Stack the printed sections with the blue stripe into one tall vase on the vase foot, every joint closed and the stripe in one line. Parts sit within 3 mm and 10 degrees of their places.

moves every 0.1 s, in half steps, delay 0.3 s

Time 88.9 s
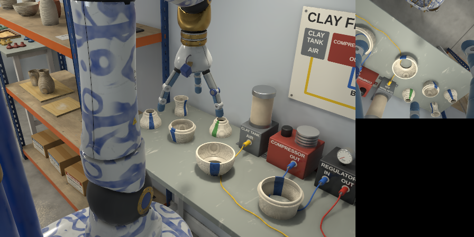C529 R508591438501600500426501567142t500418647i571541647m429541647e476512366

hold
B501502500
B503509498
B505518496
B508527495
B511535494
B513543492
B515549490
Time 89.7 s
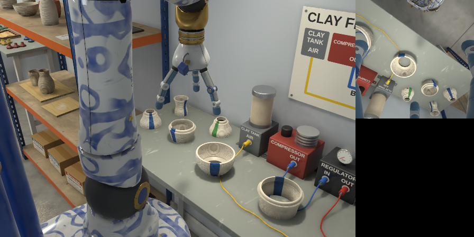C529 R506591442501600500426501568142t500418647i571541647m429541647e474512369

B517555489
B519559488
B520562488
B520563488
B520564488
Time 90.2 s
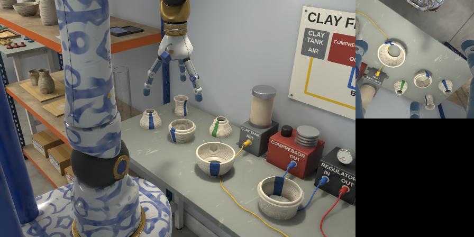C529 R496591463501600500429501570142t500418647i571541647m429541647e462512389

B520563488
B519560488
B517555489
B515550490
B513544492
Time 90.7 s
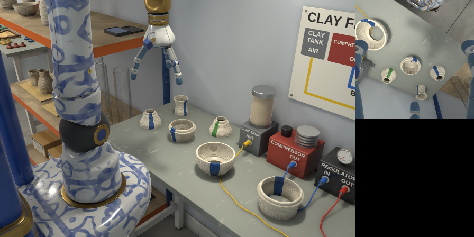C529 R484591492501600500432501573142t500418647i571541647m429541647e447512419

B511536493
B509527494
B506519496
B503510498
hold
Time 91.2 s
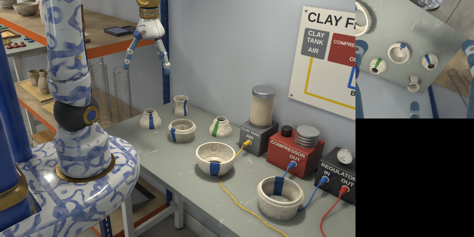C529 R477591511501600499434501575142t500418647i571541647m429541647e437512441

hold
hold
hold
hold
hold
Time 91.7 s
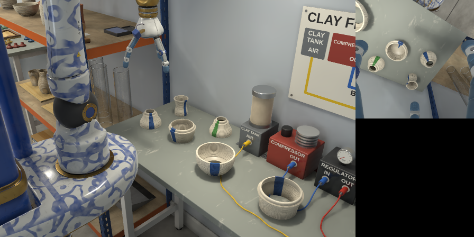C529 R476591514501600500434501576142t500418647i571541647m429541647e435512446

Rt500497499i503502499m497502499
Rt500489494i510506494m490506494
Rt500480487i518510488m482510488
Rt500477483i521512484m479512484
Rt500482486i516509487m484509487
Rt500492492
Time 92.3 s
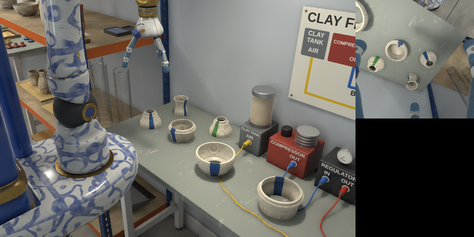C529 R476591514501600500434501576142t500414645i574543645m426543645e435512446

Ri504502496m496502496
Rt500500499
Rt500501501i499500500m501500500
R508498494t500506505i493496504m507496504
R519498484t500512510i488494508m512494508
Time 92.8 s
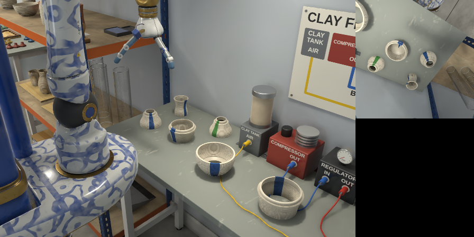C529 R476591514501600500434501576142t500391627i595555629m405555629e435512446

R537500466500498500500t500511509i489494508m511494508
R557506449500496500500t500512510i489494509m511494509
R573510433500496500500t500512508i490494508m510494508
R582514426500494500500t500505503i494496504m506496504
R585518423498494499500t500500499i499499501m501499501
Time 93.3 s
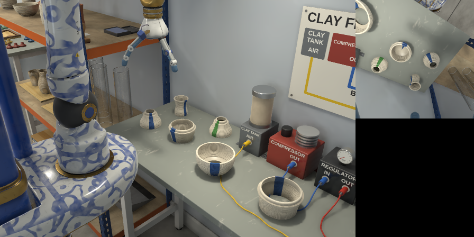C529 R481591510501600500434501575142t500403637i584549637m416549637e435512445

R586520424500494497500t500502501i498499501m502499501
R586522424500494497500t500509504i487492506m513492506
R585524423498492499500t500499500i501500500m499500500
R585526423498492499500t500499499i502501499m498501499
R586528424498492499500t500498500i505503498m495503498
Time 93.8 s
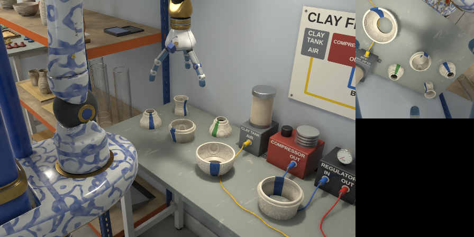C529 R503595491500600500430500571142t500411642i576544643m424544643e437512445

R586530424500492497500
R586532424500492497500
R585534423498494499500
R585536425498494499500
R584540427500492497500
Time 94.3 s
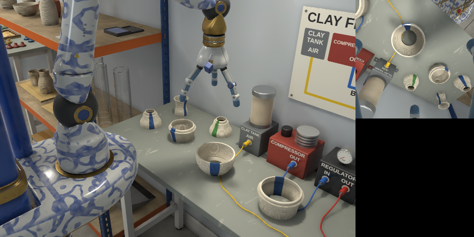C529 R525602471499600500425499566142t500412644i576544644m424544644e449514451

R581544427498492496500
R580548429500492497500
R581552430498492499500
R577560432498492499500
R574566435500494497500
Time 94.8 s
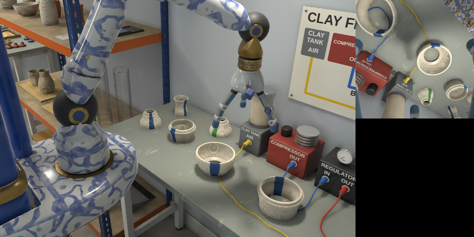C529 R546612452499600500420500561142t500413644i576543644m424543644e468521454

R568574440500494497500
R561584447500494497500e570564483
R547590461500496497500
R532592475500496497500
R516578487
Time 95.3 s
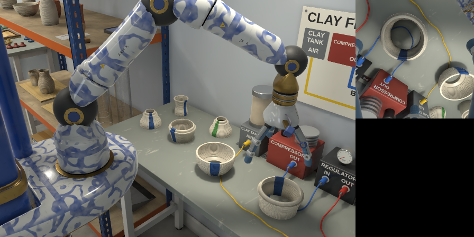C529 R565629435499600500417499555142t500413644i576543644m424544644e490535450

R505554497
R500528503
hold
R502502501498500499500
hold
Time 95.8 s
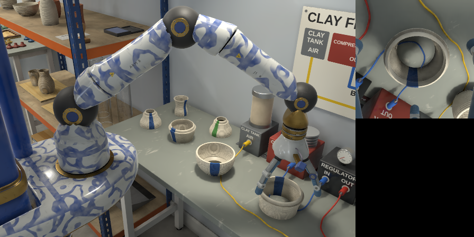C529 R571648431499600500415499553142t500413644i576543644m424544644e501547447

Rt500505502i499499501m501499501
R497506503t500512503i494497503m506497503
R495514503t500515502i489494503m511494503
R495528503t500509501i489494502m511494502
R495540503t500502500i491495501m509495501e509512489
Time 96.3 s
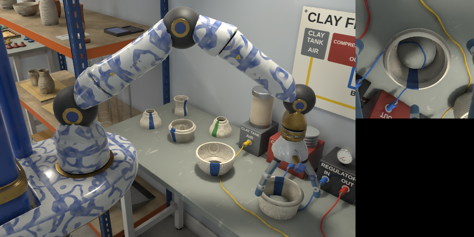C529 R571649431500600500415500553142t500415645i575543644m425543644e501547447

R497540503i491495500m509495500e509514487
R498530499t500502500i490495500m510494500
R500516500t500508500i491495500m509495500
R500506500t500510500i503501500m498501500
Rt500503501i494496501m506497501
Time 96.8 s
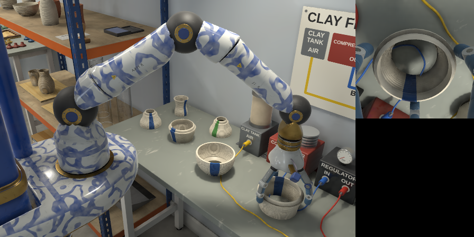C529 R570657431500600500415500553126t500426647i560535647m440534647e503550446

Rt500509503i482489501m518489501
Rt500516503i469482499m530482499
R500500500t500520502i469483498m530484498
Ri470484499
hold
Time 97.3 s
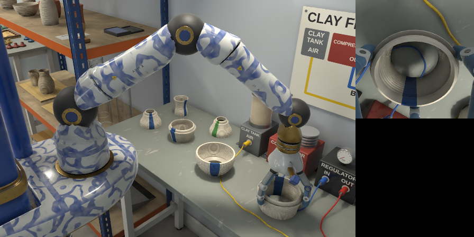C529 R570658431500600500415500553117t500430647i557532647m444532647e504551445

hold
Ri471484499
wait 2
R500486500502504501500
R499470502502510501500
R492444512500526500500
R482426527500546500500
R468422546500562500500i471485499m529486499
R458430559500572500500
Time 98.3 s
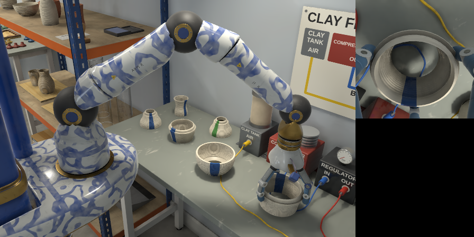C529 R570654432500600500418500558116t500430647i556532647m445531647e503549445

R451444566502576501500
R450456570502576501500e450462555
R451468569500576503500
R451474569500576503500
R452478565502576501500
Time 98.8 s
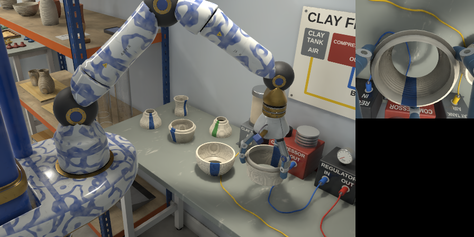C529 R560637445501600500465500594116t500431647i556533647m445532647e491536455

R454480563502576501500
R455484564500576503500m530487499
R455486564499576502500
R455488562500576500500
R455488562502576501500e456492536
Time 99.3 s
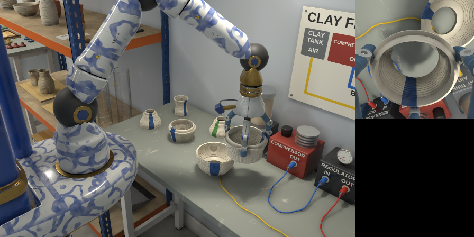C529 R548632462501600500532499595116t500431647i556533647m445532647e478529466

R456492560502576501500e457496537
R457492563500576500500
R455494562500576500500
R455494562502576501500
R454498563502576501500
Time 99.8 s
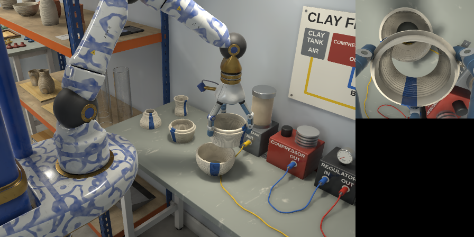C529 R536629478501600500585500553116t500431647i556533647m445532647e466526476

R454498566502574501500
R453500567500574500500e453508539
R453500567500576500500e452510541
R449502569500576500500e450514539
R446506572502576501500e450516539
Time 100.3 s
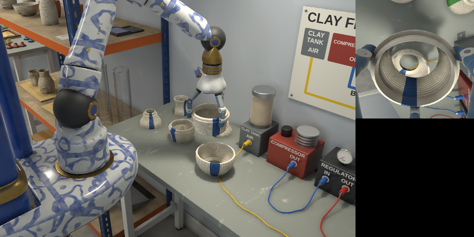C529 R524629495501600500599499487116t500431647i556533647m445532647e454526483

R444510578502576501500e448522542
R444516581503574500500e447528544
R445524577501568498500i470485499
R452532565500558500500
R470534541502536501500
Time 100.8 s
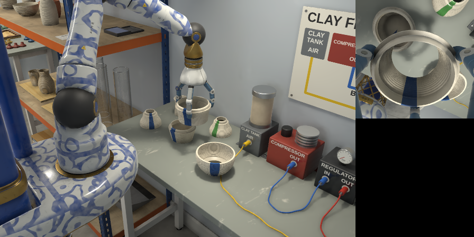C529 R510631514500600500568499427116t500431647i556533647m445532647e441530494

R490530515502518501500
R499518502
hold
hold
hold
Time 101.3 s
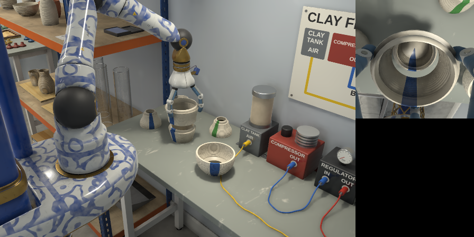C529 R501639525500600499538499407116t500431647i556533647m445532647e432537503

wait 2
R501500498
R501502498
R500506497503500500500t501518501i469485499m530487498
R500508497
R500510497503502500500
R500510500
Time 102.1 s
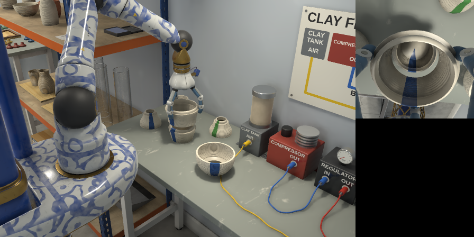C529 R501639525500600500538500407116t500431647i556533647m445532647e433538503

R500510500502500501500
R500510500
R500510497
R498510499
R500508500
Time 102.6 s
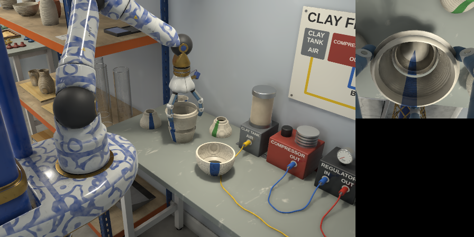C529 R501642525500600502537502407116t500431647i556533647m445532647e434538503

R500508500
R501506498t501518502i469486499m531488499
R501504498
R500502500
hold
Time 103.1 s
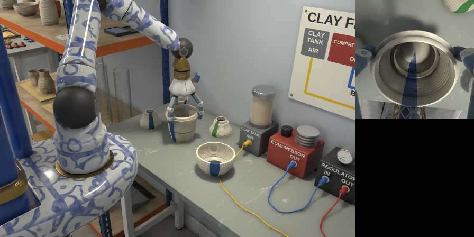C529 R501645524499600502537502407116t500431647i556533647m445532647e435539504

hold
R500498500
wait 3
R500500500t500510502i481491501m519492501
Rt500502501i497498501m503499501
Rt500499500i501500500m499500500
Rt500499500i501501500m499501500
Rt500499500i501501500m499501500
Rt500498500i501501500m499501500
Rt500494499i506503500m493504500
Rt500492500i512506500m489506500
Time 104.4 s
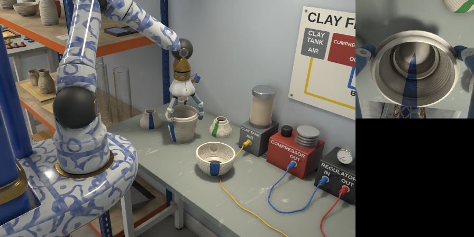C529 R501646524499600502537502407122t500429647i559535646m443534647e435539504

Rt500493500i509505500m490505500
Ri505502500
hold
Ri500499500
hold
hold
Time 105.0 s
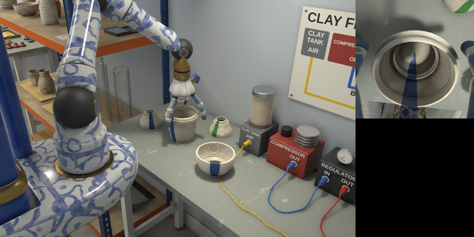C529 R501646524499600502537502407142t500420647i570540647m431540647e435539504

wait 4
R500488500t500495498i504503498m495502498
R501474496503502500500t500490495i509506495m491505495
R510454479515506505500t500486492i512507492m488507492
R521444457531512510500
R534450427548518518500
R542464405560522520500e593448401
R548478399567524518500e603472414
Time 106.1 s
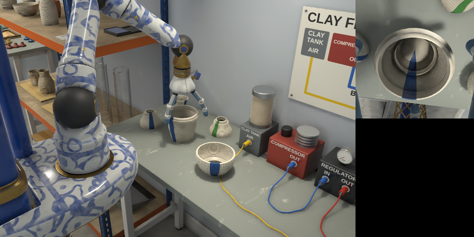C529 R502641523499600506536506407142t500410642i577544643m423544643e436536501

R546486403570524513500e614500435
R545492404570526510500e628526449
R545498404570526507500e644552449
R547508403571524503500e658578438
R545516402571524500500e661600414
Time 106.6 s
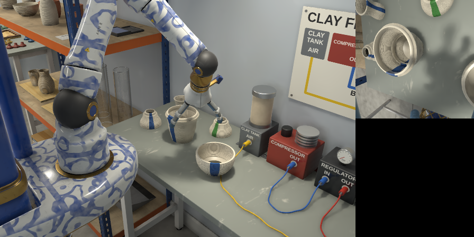C529 R512631503490582556514557419142t500405639i582547638m418548639e459525479

R540532408564522499500e642604384
R534542421554518499500e609596364
R522542450538514499500e568574384
R510534477523508498500e535548425
R501520496e513522464
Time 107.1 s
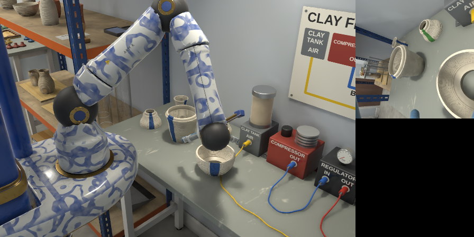C529 R525632480505534594499594466142t500405639i582547638m418548639e497544460

hold
hold
hold
R500508506t500505503i499500501m502498502
R501518511t500511507i494497505m507496506e505510488
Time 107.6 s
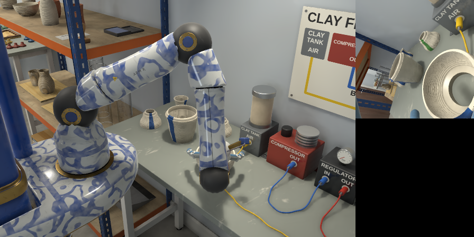C529 R528639473511515598499599485142t500405639i582547638m418548639e507556443

R503534515t500514507i491495507m510494507e510518479
R501540517t500511505i490494507m511494506
R501538514t500508502i490494505m512493504
R502528510i490494503m510494502
R502514504t500503500i501501500m501500501
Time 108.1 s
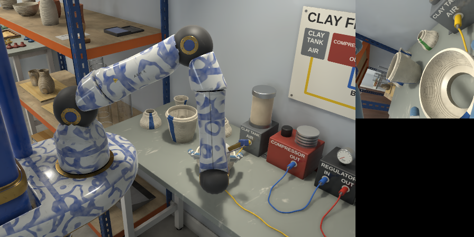C529 R528642475511516598499599484142t500414645i578545642m423544643e508557441

R500506503500502500500t500503500i502504499
Rt500503500
hold
Rt500502500
Rt500502500
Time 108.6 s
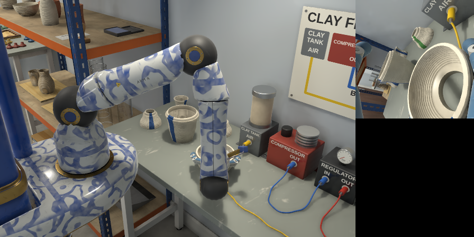C529 R529649477511516598498599484142t500424647i574541645m428539646e510562441

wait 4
Rt500499500
Rt500499501i494497503m507497503
Rt500505502i488493505m514493505
Rt500512503i481489507m521489506
Rt500512502i481490506m521490505
hold
Ri482494505
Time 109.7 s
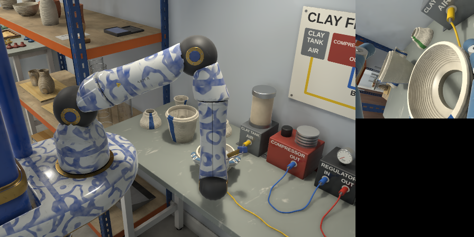C529 R529649477512516598498599484139t500430648i573540646m431537648e510562441

Ri482495505
hold
R500496500
R500488500496500502500
R500482503486500501500
R500480506470500504500
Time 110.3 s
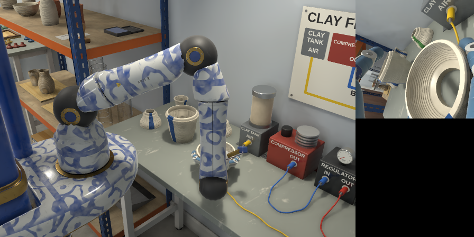C529 R529649477512516598498599484128t500440650i571536646m432533648e510562441

R500480506455500506500
R500482503443498509500
R500486497437498509500
R499490492434500509500
R498494487433500508500
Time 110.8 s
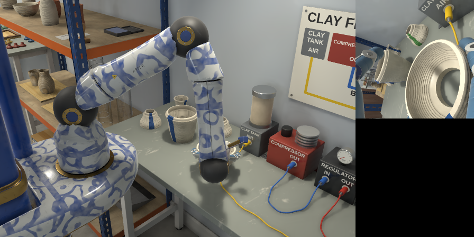C529 R529646478511534593496594466128t500440650i571535647m432533648e503550447

R499500483433500508500
R499506480433500508500
R498510477433500508500e442486571
R498512477433500508500
R499516480431498509500m519496504
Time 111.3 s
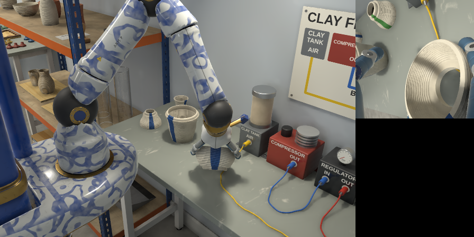C529 R528646475506580560490560421127t500440650i571535647m432532648e482531462

R499520480431498509500
R500522482431500507500
R500524484434500506500
R501522490439498506500
R500520494449498507500
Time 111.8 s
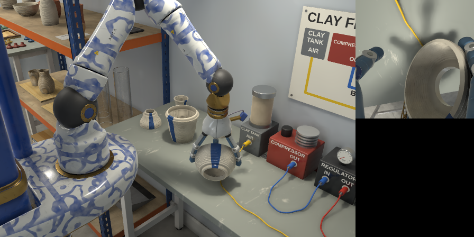C529 R527650467500600506488506401127t500440650i571534647m432532648e470533483

R500516497465500504500
R500510497479500503500
hold
R498500499
hold
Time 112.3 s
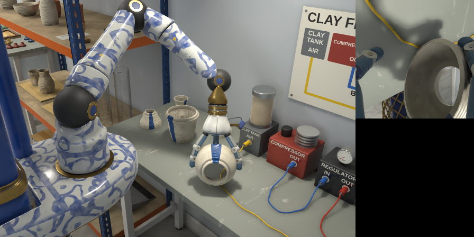C529 R527655464495592461489460409126t500440650i571534647m432531648e465553507

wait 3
R500500503
R502502510
R503504518
R503506524
R504506530
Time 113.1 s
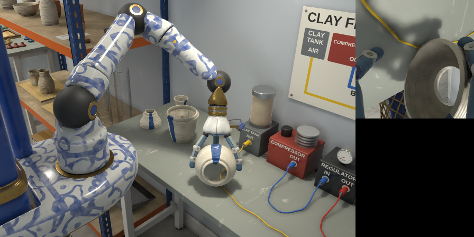C529 R527656464495590457490457410126t500440650i571534647m432531648e464555509

R502504531
R502504531
R504506530
R505510531503500500500
R505512531508500499500
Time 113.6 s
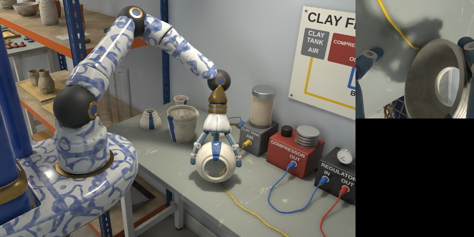C529 R528658471495590457490457411127t500440650i571534647m432531648e463558511

R504514530514500499500
R503514527518500497500
R503514527521500497500
R503512527525500498500
R503512524530500496500
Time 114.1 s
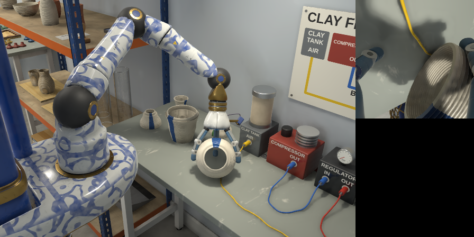C529 R529659479496592461489461408128t500440650i571536646m432534648e463559512

R503512521534500495500
R501510520535500496500
R503510515534502497500
R502510510528502495500
R500508506520500496500
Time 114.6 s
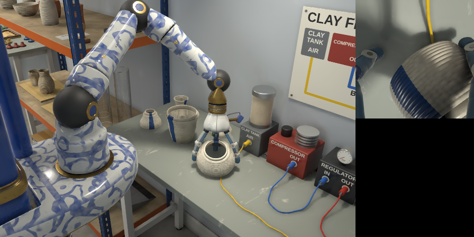C529 R530663486498599484489484402127t500440650i571535647m433532649e466552506

R500504503511500499500
R499502502
R500500500503500500500
hold
hold
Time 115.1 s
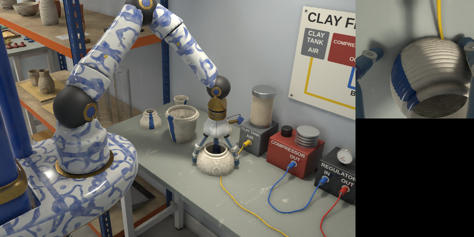C529 R530665489500600502488502401127t500440650i571535647m433532649e472545497

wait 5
Ri483494505m517494504
Rt500496500i486496504m514496503
Rt500485498i496501501m504505500
Rt500477494i504509496m493512495
Rt500475493i507511495m490513494
Ri508509494m489511493
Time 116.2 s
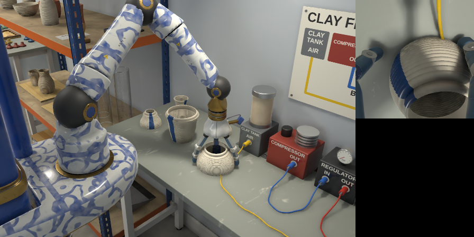C529 R530665489500600503488503401128t500438650i571534647m432531649e473545496

Rt500492497i505505497m494505496
Rt500497498i501502499
Rt500499499
Rt500501500
Rt500501500i500499500
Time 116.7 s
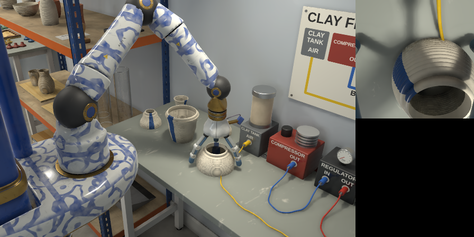C529 R530665489500600503488503401142t500410642i579545641m422545642e473545496

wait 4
R500500494
R499500489499500502500
R499500480497500500500
R498500472496500502500
R498500469496500502500
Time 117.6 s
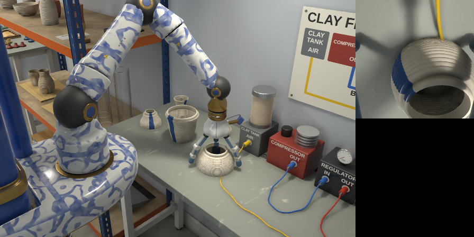C529 R530665488500600503489503401142t500410642i578545642m422545641e473545496

R498500475497500500500
R499500486
hold
hold
Ri500501500m499500500
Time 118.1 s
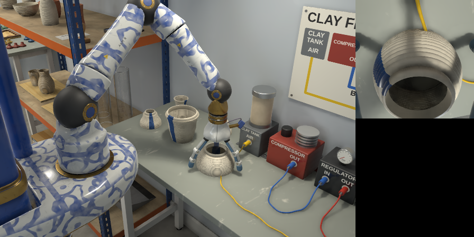C529 R530665482500600500489500401142t500410642i578545642m422545641e474545495

R498506499t500506503i496498503m504497503
R497510497t500511505i491495505m509495505
R498506496i490494505m510494505
R500496497t500507502i490494503m509495503
Rt500504501i491495501m509495501
Rt500503500i490494500m511494500
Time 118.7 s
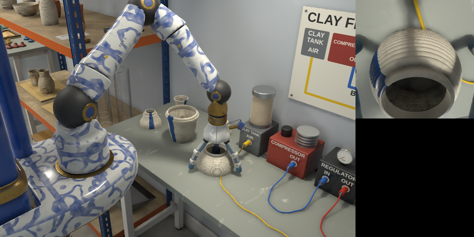C529 R529666481500600500489500401142t500415644i575543644m425543644e475545494

Rt500505500i490494500m510494500
Rt500509500i491495500m510494500
Rt500510500i502501500m499500500
Rt500505501i495498501m505498501
Rt500508503i483490502m517491502
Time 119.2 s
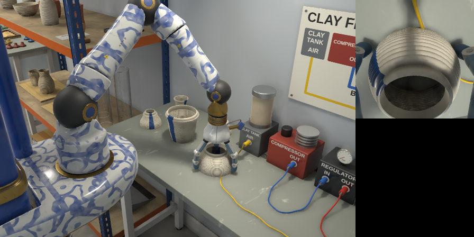C529 R529666481500600500489500401126t500425647i560534647m440534647e475545494

Rt500515503i470483500m529483500
Rt500519503i468482499m532481499
Rt500520502m531483499
Rm531485499
hold
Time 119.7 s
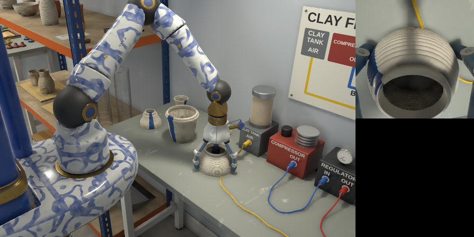C529 R529666481500600500489500401121t500428647i558533647m442533647e475545494

Ri469484499
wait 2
R500488500497496500500
R499472502497490500500
R497448503500472500500
R495430506500452500500
R492420509500436500500
R488420516499426502500
R485426521499422502500
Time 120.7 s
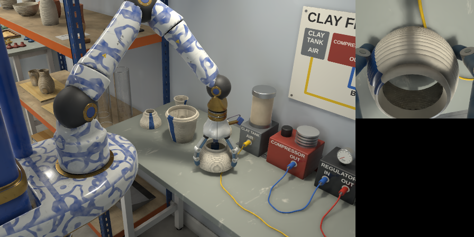C529 R529661481500600500498500400121t500428647i558533647m442532647e472541493

R479434527500422503500
R475442532500424503500
R474448536500424500500
R469454539500422500500
R466460542500424500500i469485499m532486499
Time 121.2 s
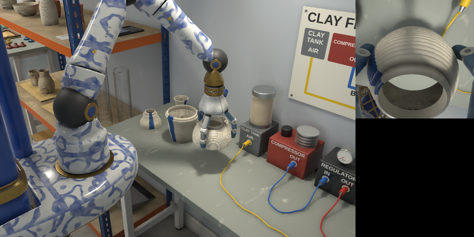C529 R525641486500600500559500419121t500428647i558533647m442532647e461528483

R464466545500424503500
R463472550500424503500
R460478553500424500500e478490492
R457484556500424500500e480494496
R452490559500424503500e484496497
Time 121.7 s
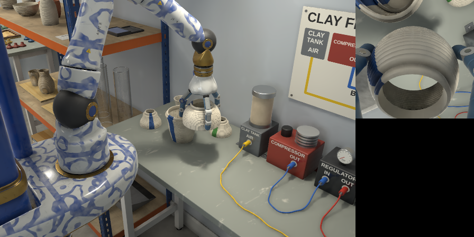C529 R517630496500600500597499476121t500429647i558533647m442533647e454521474

R451498560500424503500e489500501
R451508560502430501500e491502511
R456516554500442500500
R473524535500462500500
R490526515502480501500
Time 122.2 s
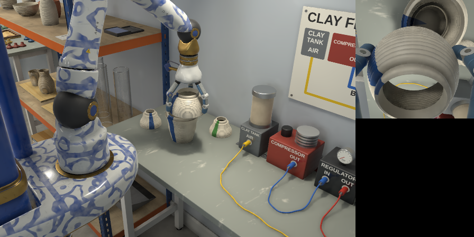C529 R506627510500600499590500544121t500429647i558533647m442533647e449520473

R499516502502494501500
hold
hold
R500498500
R500500503
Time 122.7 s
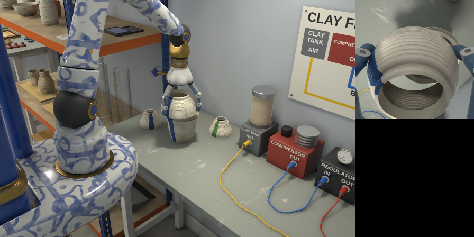C529 R500632518500600499572501569121t500429647i558533647m442533647e449521477

R502502504
R502502507
R503502508i468485499m532486499
R505502510
R505502510
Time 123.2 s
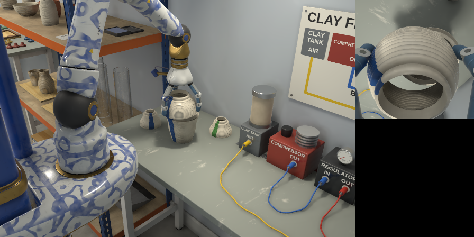C529 R500633519500600500573500569121t500429647i558533647m442533647e449521477

R505502510
R505502510
R505502510
R503502508
R503502508
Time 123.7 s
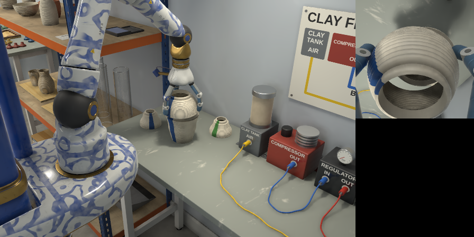C529 R501634521500600500573501569120t500429647i558533647m442533647e450523480

R505504510
R505504510
R503502508500500503500
R502504507
R503506505
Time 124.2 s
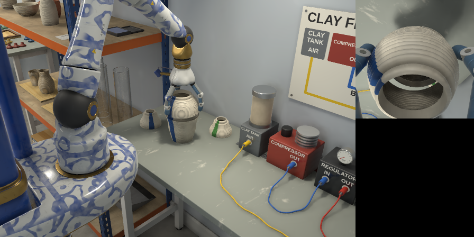C529 R502635524500600499573501569120t500429647i558533647m442533647e451524482

R502508504
R500508500i467486499m533487499
R500510500
R500510500
R500506500
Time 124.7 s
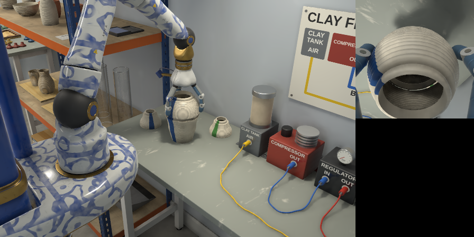C529 R502637525498600499573501569120t500429647i558533647m442533647e453526484

R500504500
hold
hold
R500500497
hold
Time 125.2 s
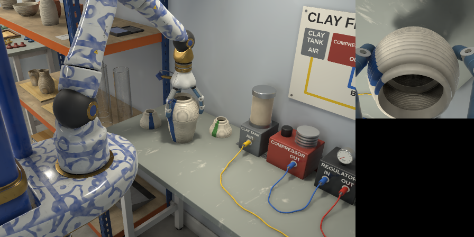C529 R502639525499600500573501569120t500429647i558533647m442533647e453527485

hold
R498502499
hold
hold
R500498500500500500500
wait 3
R500500500t500516502i472488500m528488500
Rt500506501i488495501m512495501
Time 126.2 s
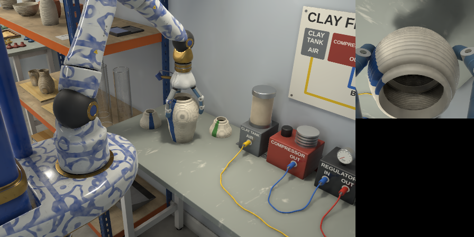C529 R502639525499600500573501569123t500428647i559534647m442534646e453526485

Rt500499500i501500500m499500500
Rt500499500i501501500m499501500
Rt500498500i501501500m499501500
Rt500498500i501501500m499501500
Rt500496500i503502500m496502500
Rt500492499i509505500m491505500
Rt500495499
Ri505503500
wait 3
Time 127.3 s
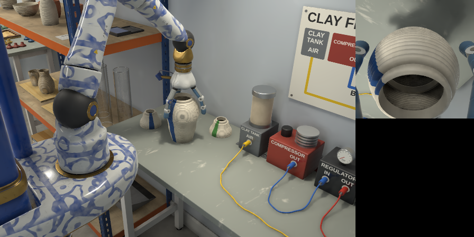C529 R502639525499600500573501569142t500420646i569540646m431540646e453526485

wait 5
R500490500t500506500i496498500m504497500
R498476499t500511500i491495500m509494500
R498448499t500512500i490494500m511494500
R496426505t500509500i490494500m510494500
R477418520t500506500i490494500m510494500
R457426537499498502500t500505500i490494500m511494500
R436448553499496502500t500505500i490494500m510494500
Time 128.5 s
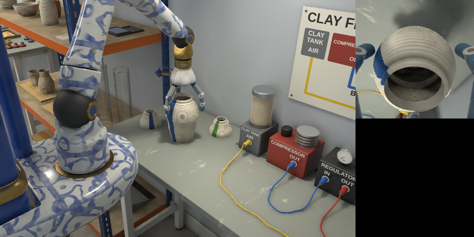C529 R502633525499600500573501569125t500430646i561535647m439535647e451524482

R424474564500496500500t500506500i496498500m505498500
R419500570500496500500t500508500i496498500m503498500
R420520568500496500500t500509500
R425544562500494500500t500501501i492495500m508495500
R435562555t500498500i499499500m501500500
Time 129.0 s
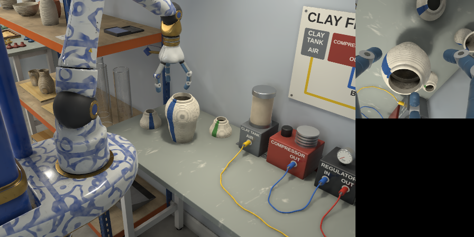C529 R490618535499600500571501570097t500439646i548527647m453527647e444521478

R447580544502496501500t500502500
R461590533503496500500m497502500
R477592517i501501500
R491584508501498498500e499532544
R497564500e500526531
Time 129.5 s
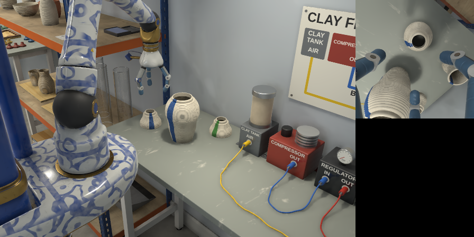C529 R472630550500600499569501573089t500444647i544525647m457525647e440526488

R500540500e503516518
R501518498e502508507
hold
hold
hold
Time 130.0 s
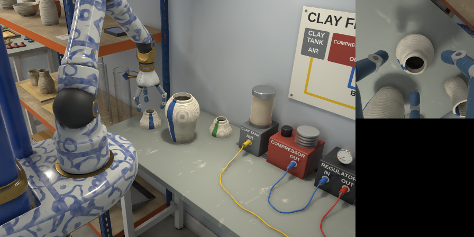C529 R468649553500600499567500574088t500448647i545526647m455526647e440534498

R500508500t500503500i498499500m502498500
R503518500t500508500i493496500m507496500
R503530500t500512500i490494500m510494500
R503538500t500512500i490494500m510494500
R503536500t500512500i489494500m510494500
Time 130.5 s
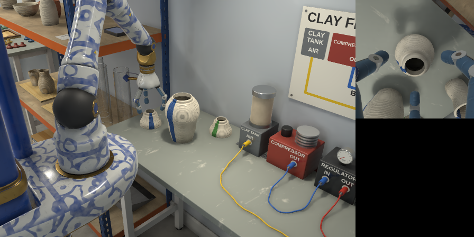C529 R469651553500600500567500574086t500449647i544526647m456525647e440534499

R503524500t500512500i489494500m511494500
R501512498t500502499i498499499m502499499
Rt500506498i493496498m507496498
Rt500512496i484491494m515491495
Rt500516495i479488492m520488493
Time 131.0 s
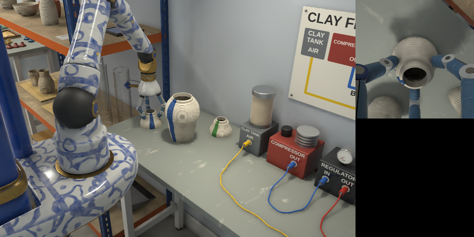C529 R469658553500600500567500574056t500465647i532518647m468518647e441538502

hold
Rm519489493
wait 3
R500490500
R500474500500504500500
R500446500500510500500
R501422498500520500500
R507400495502530501500
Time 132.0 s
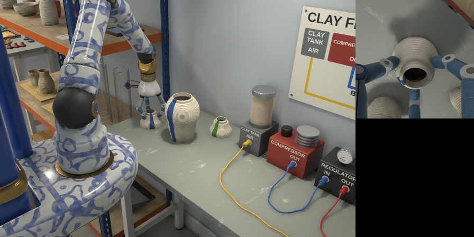C529 R469658553500600500567500574055t500466646i531518646m469517646e441538502

R511386491500536500500
R517382486499542502500
R523384480499546502500
R535388472499548502500
R544396461499550502500
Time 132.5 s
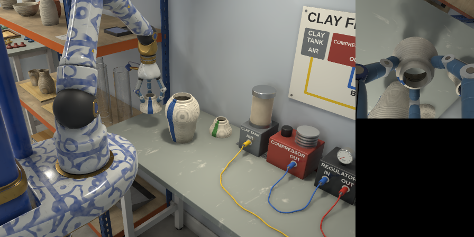C529 R471637552500600501581499559055t500466646i531518646m469517646e438529492

R559412450499550502500
R571430439498548499500
R583458429498544499500
R585484425497542500500
R579510433499534502500e517500499
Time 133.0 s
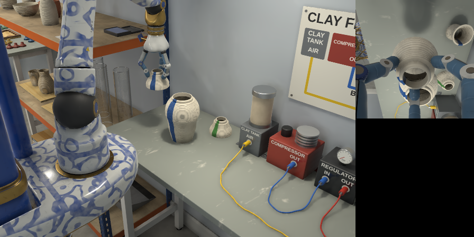C529 R480610543499600501598500520055t500466646i531518646m469517646e438521479

R563528446498526499500
R536532467498516499500
R515528486
R503518497
hold
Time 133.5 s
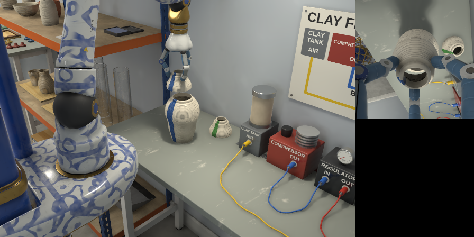C529 R500607527499600500599501487055t500466646i531518646m469517646e443519475

hold
hold
hold
R500500500
R498504499500502500500
R497506497i481488493m520490493
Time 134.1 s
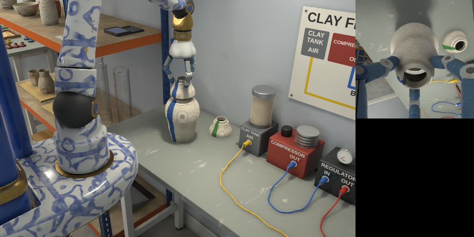C529 R502611525500600500599500484055t500466646i531518646m469517646e444520476

R497508497
R498510499
R500510500
R500510500
R500510500
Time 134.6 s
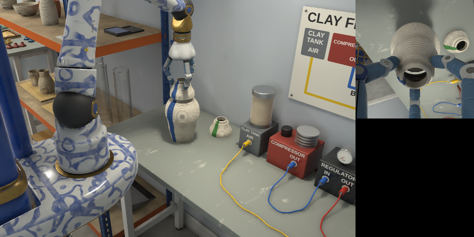C529 R502613524500600500599500483055t500466646i531517646m470518646e443520476

R500508500
R501508498
R500506497
R500504500
R500502500
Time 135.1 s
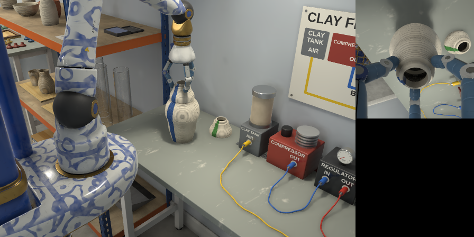C529 R502616525500600500599500483055t500466646i531517646m470518646e444521477

Ri480490493m519489493
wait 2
R500498500
hold
R500500500
hold
Rt500509497i488494496m512493496
Rt500502500i498499500m502499500
Rt500499500i501500500m499500500
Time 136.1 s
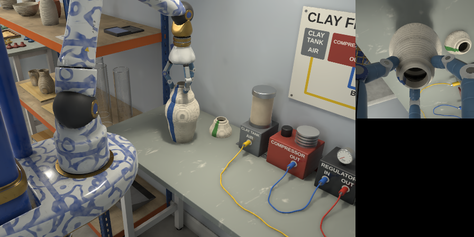C529 R502616525500600500599500483057t500465646i532518646m469518646e444521478

Rt500499500i501501500m499501500
Rt500498500i501501500m499501500
Rt500498500i502501500m498501500
Rt500492500i506504500m493504500
Rt500490500i509505500m491505500
Ri507504500
hold
Rt500498500i501501500
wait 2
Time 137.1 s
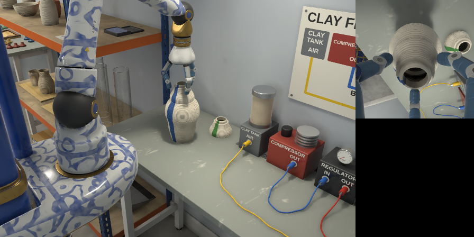C529 R502616524500600500599500483077t500454646i541523646m460523646e444521478

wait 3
R500490500t500495500i504502500m496502500
R500478500i505503500
R499458510500490500500m496502500
R499444526500480500500
R500454561500464500500
R499480594500452500500
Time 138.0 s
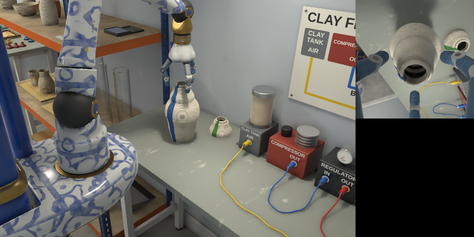C529 R502613525500600500599500483087t500448646i545526646m456526646e444520477

R499510612500444500500
R499530612500440500500
R501546606503440500500
R499558602503442500500
R499570594503450500500
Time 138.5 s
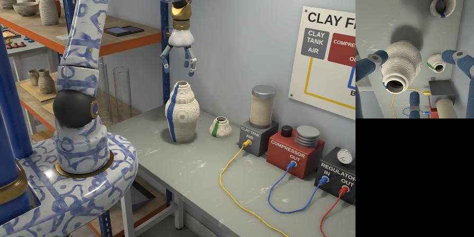C529 R501607545500600499598500521090t500447646i546527646m454526646e446525485

R499580587503462500500
R498592572503478500500
R499598557
R500594537
R499584520
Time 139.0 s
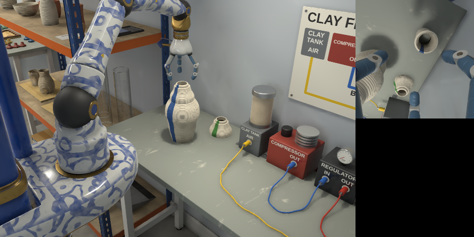C529 R501624569500600499580501560090t500447646i546527646m454526646e454542503

R499562507
R499538502
R500516500
hold
hold
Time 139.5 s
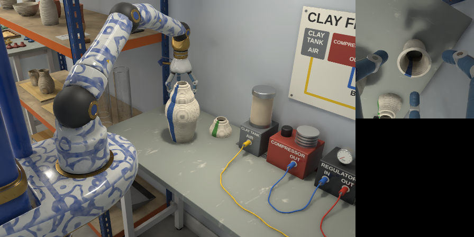C529 R501644576500600500579500562090t500447646i546527646m454526646e457555512

R500500500
R500502500t500503500i497499500m503499500
R501514498t500509500i492496500m508496500
R503528497t500512500i489494500m511494500e498514509
R504546498t500512500i490494500m510494500
R503556497t500512500i490494500m510494500
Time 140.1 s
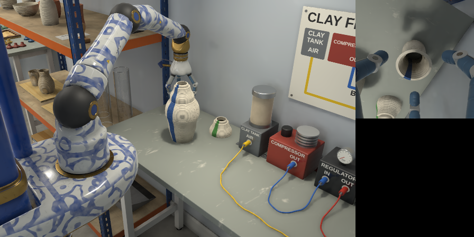C529 R501646576500600500579500562087t500449646i545526646m455526646e457556512

R501552498t500512500i490494500m510494500
R501536498t500512500i490494500m510494500
R500518500t500510500i490494500m510494500
R500506500t500502499i497498499m503498499
Rt500508496i490494495m510494495
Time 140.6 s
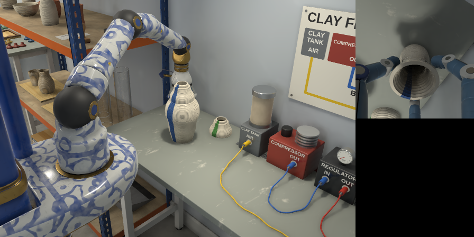C529 R501658575500600500579500562051t500468647i530517646m471517646e458561515

Rt500514493i482489491m518490491
Rt500516494i481489491m520489491
hold
Rt500514495
hold
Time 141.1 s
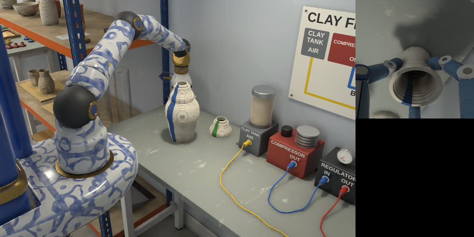C529 R501659576500600500579500561044t500471646i527515646m473515646e458562515

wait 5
R500488500500502500500
R500474500500504500500
R500448497500514500500
R501424493500524500500
R500404484500538500500
R500394476500548500500
R500388466499556502500
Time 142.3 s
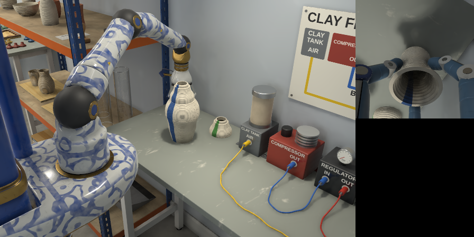C529 R501654575500600500582500558044t500471646i527515646m474515646e457560514

R499390455499562502500
R500394445499566502500
R498398438497568500500
R499404431497568500500
R500410423499568502500e466446450
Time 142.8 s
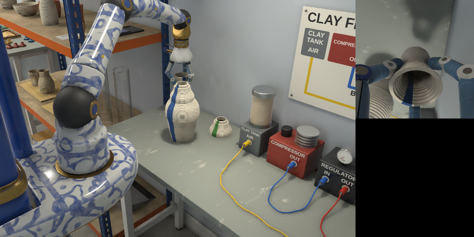C529 R501627568500600501598500518044t500472646i527515646m474515646e452545506

R502416415499566502500
R500424411499564502500
R500436402497560500500
R499450397497554500500
R499480409499544502500
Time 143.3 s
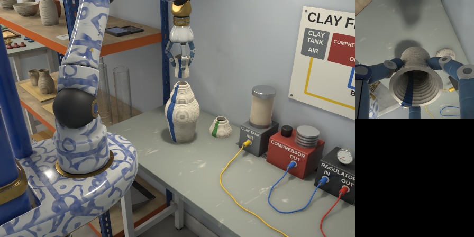C529 R501603550500600501591500459044t500471646i527515646m474515646e444529492

R500512429499534502500
R500528460497522500500
R500526484497510500500
R500516497
hold
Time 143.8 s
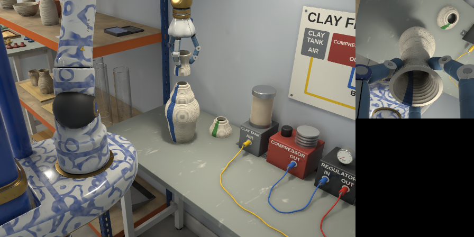C529 R502595527500600501565501424044t500471646i527515646m474515646e439519475

Ri481491492m518489492
hold
hold
R500502500
R500504500
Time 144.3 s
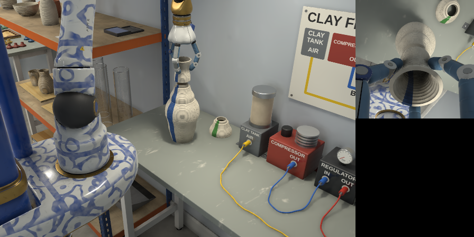C529 R501599525500600500562500421044t500472646i527515646m474515646e439519475

R498506499
R498508499500502500500
R498510499
R500510500
R500510500
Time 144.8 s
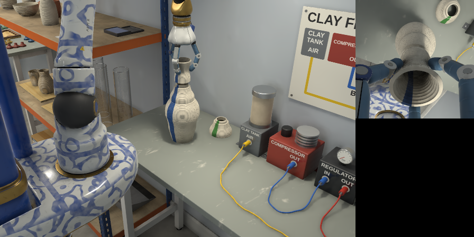C529 R501600525500600500562500421044t500472646i526516646m473515646e439519475

R500510500
R500510500
R500510497
R500508497
R500504500
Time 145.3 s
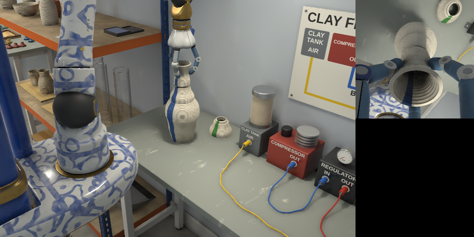C529 R501603525500600500561500421044t500472646i526516646m473515646e439519476

hold
R500502500
hold
hold
R500500500i482489493m519490492
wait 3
R500500500
hold
hold
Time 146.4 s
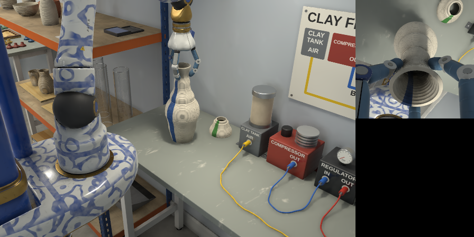C529 R501604525500600500561500421044t500472646i527515646m474515646e439520476

hold
Rt500510496i487493495m514493495
Rt500503499i496498499m504498499
Rt500499500i501500500m499500500
Rt500499500i501501500m499501500
Rt500498500i501501500m499501500
Rt500498500i502501500m498501500
Rt500493500i505503500m495503500
Rt500487500i510506500m490506500
Rt500483500i514508500m486508500
Rt500486500i512507500m488507500
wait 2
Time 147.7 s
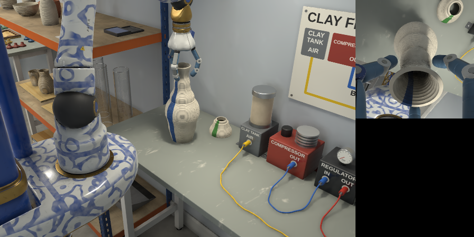C529 R501605525500600500561500421065t500460646i535520646m465520646e439520476

hold
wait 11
R500488500
R500476500
R498456499
R494442492
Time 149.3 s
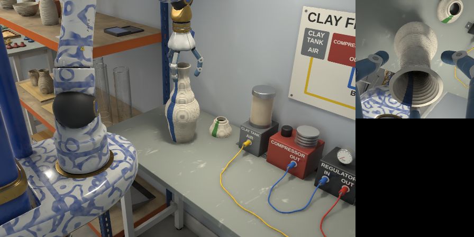C529 R501604525500600500561500421087t500449646i545526646m456526646e439520476

R477442475
R458452454
R443464435
R435472423
R430476419
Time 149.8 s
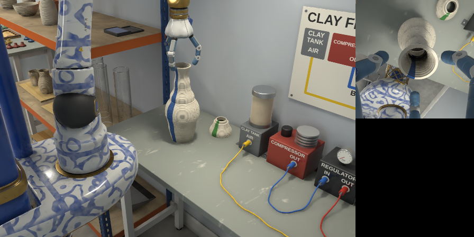C529 R498592521501600501561500421087t500449646i545526646m455526646e438517470

R430476419497500503500
R435476426
R443478435
R458484451
R472492468e505512457
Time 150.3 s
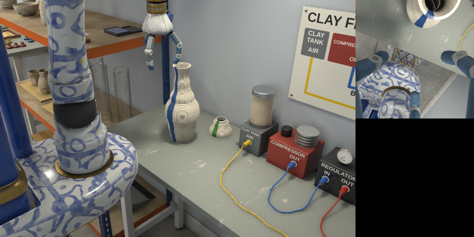C529 R482585501501600501561500421087t500449646i545526646m455526646e441513434

R486496485
hold
hold
hold
R500500500
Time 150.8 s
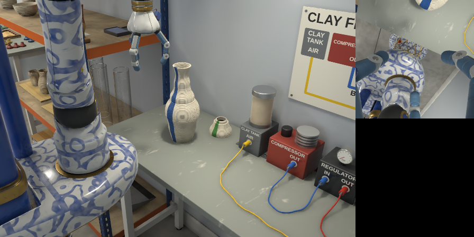C529 R474582492500600500561500421087t500449646i545526646m455526646e443517417

hold
hold
hold
hold
hold
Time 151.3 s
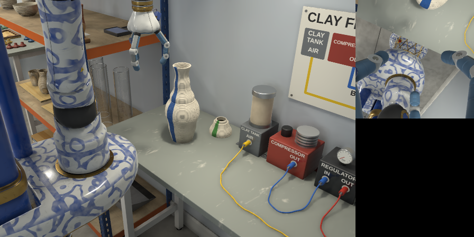C529 R474582492500600500561500421087t500449646i545526646m455526646e443517417

hold
hold
hold
hold
hold
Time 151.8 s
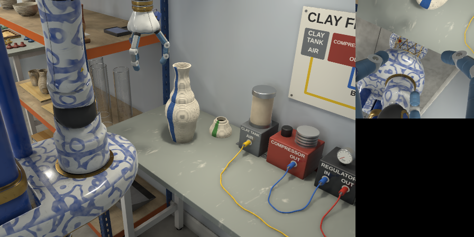C529 R474582492500600500561500421087t500449646i545526646m455526646e443517417

done
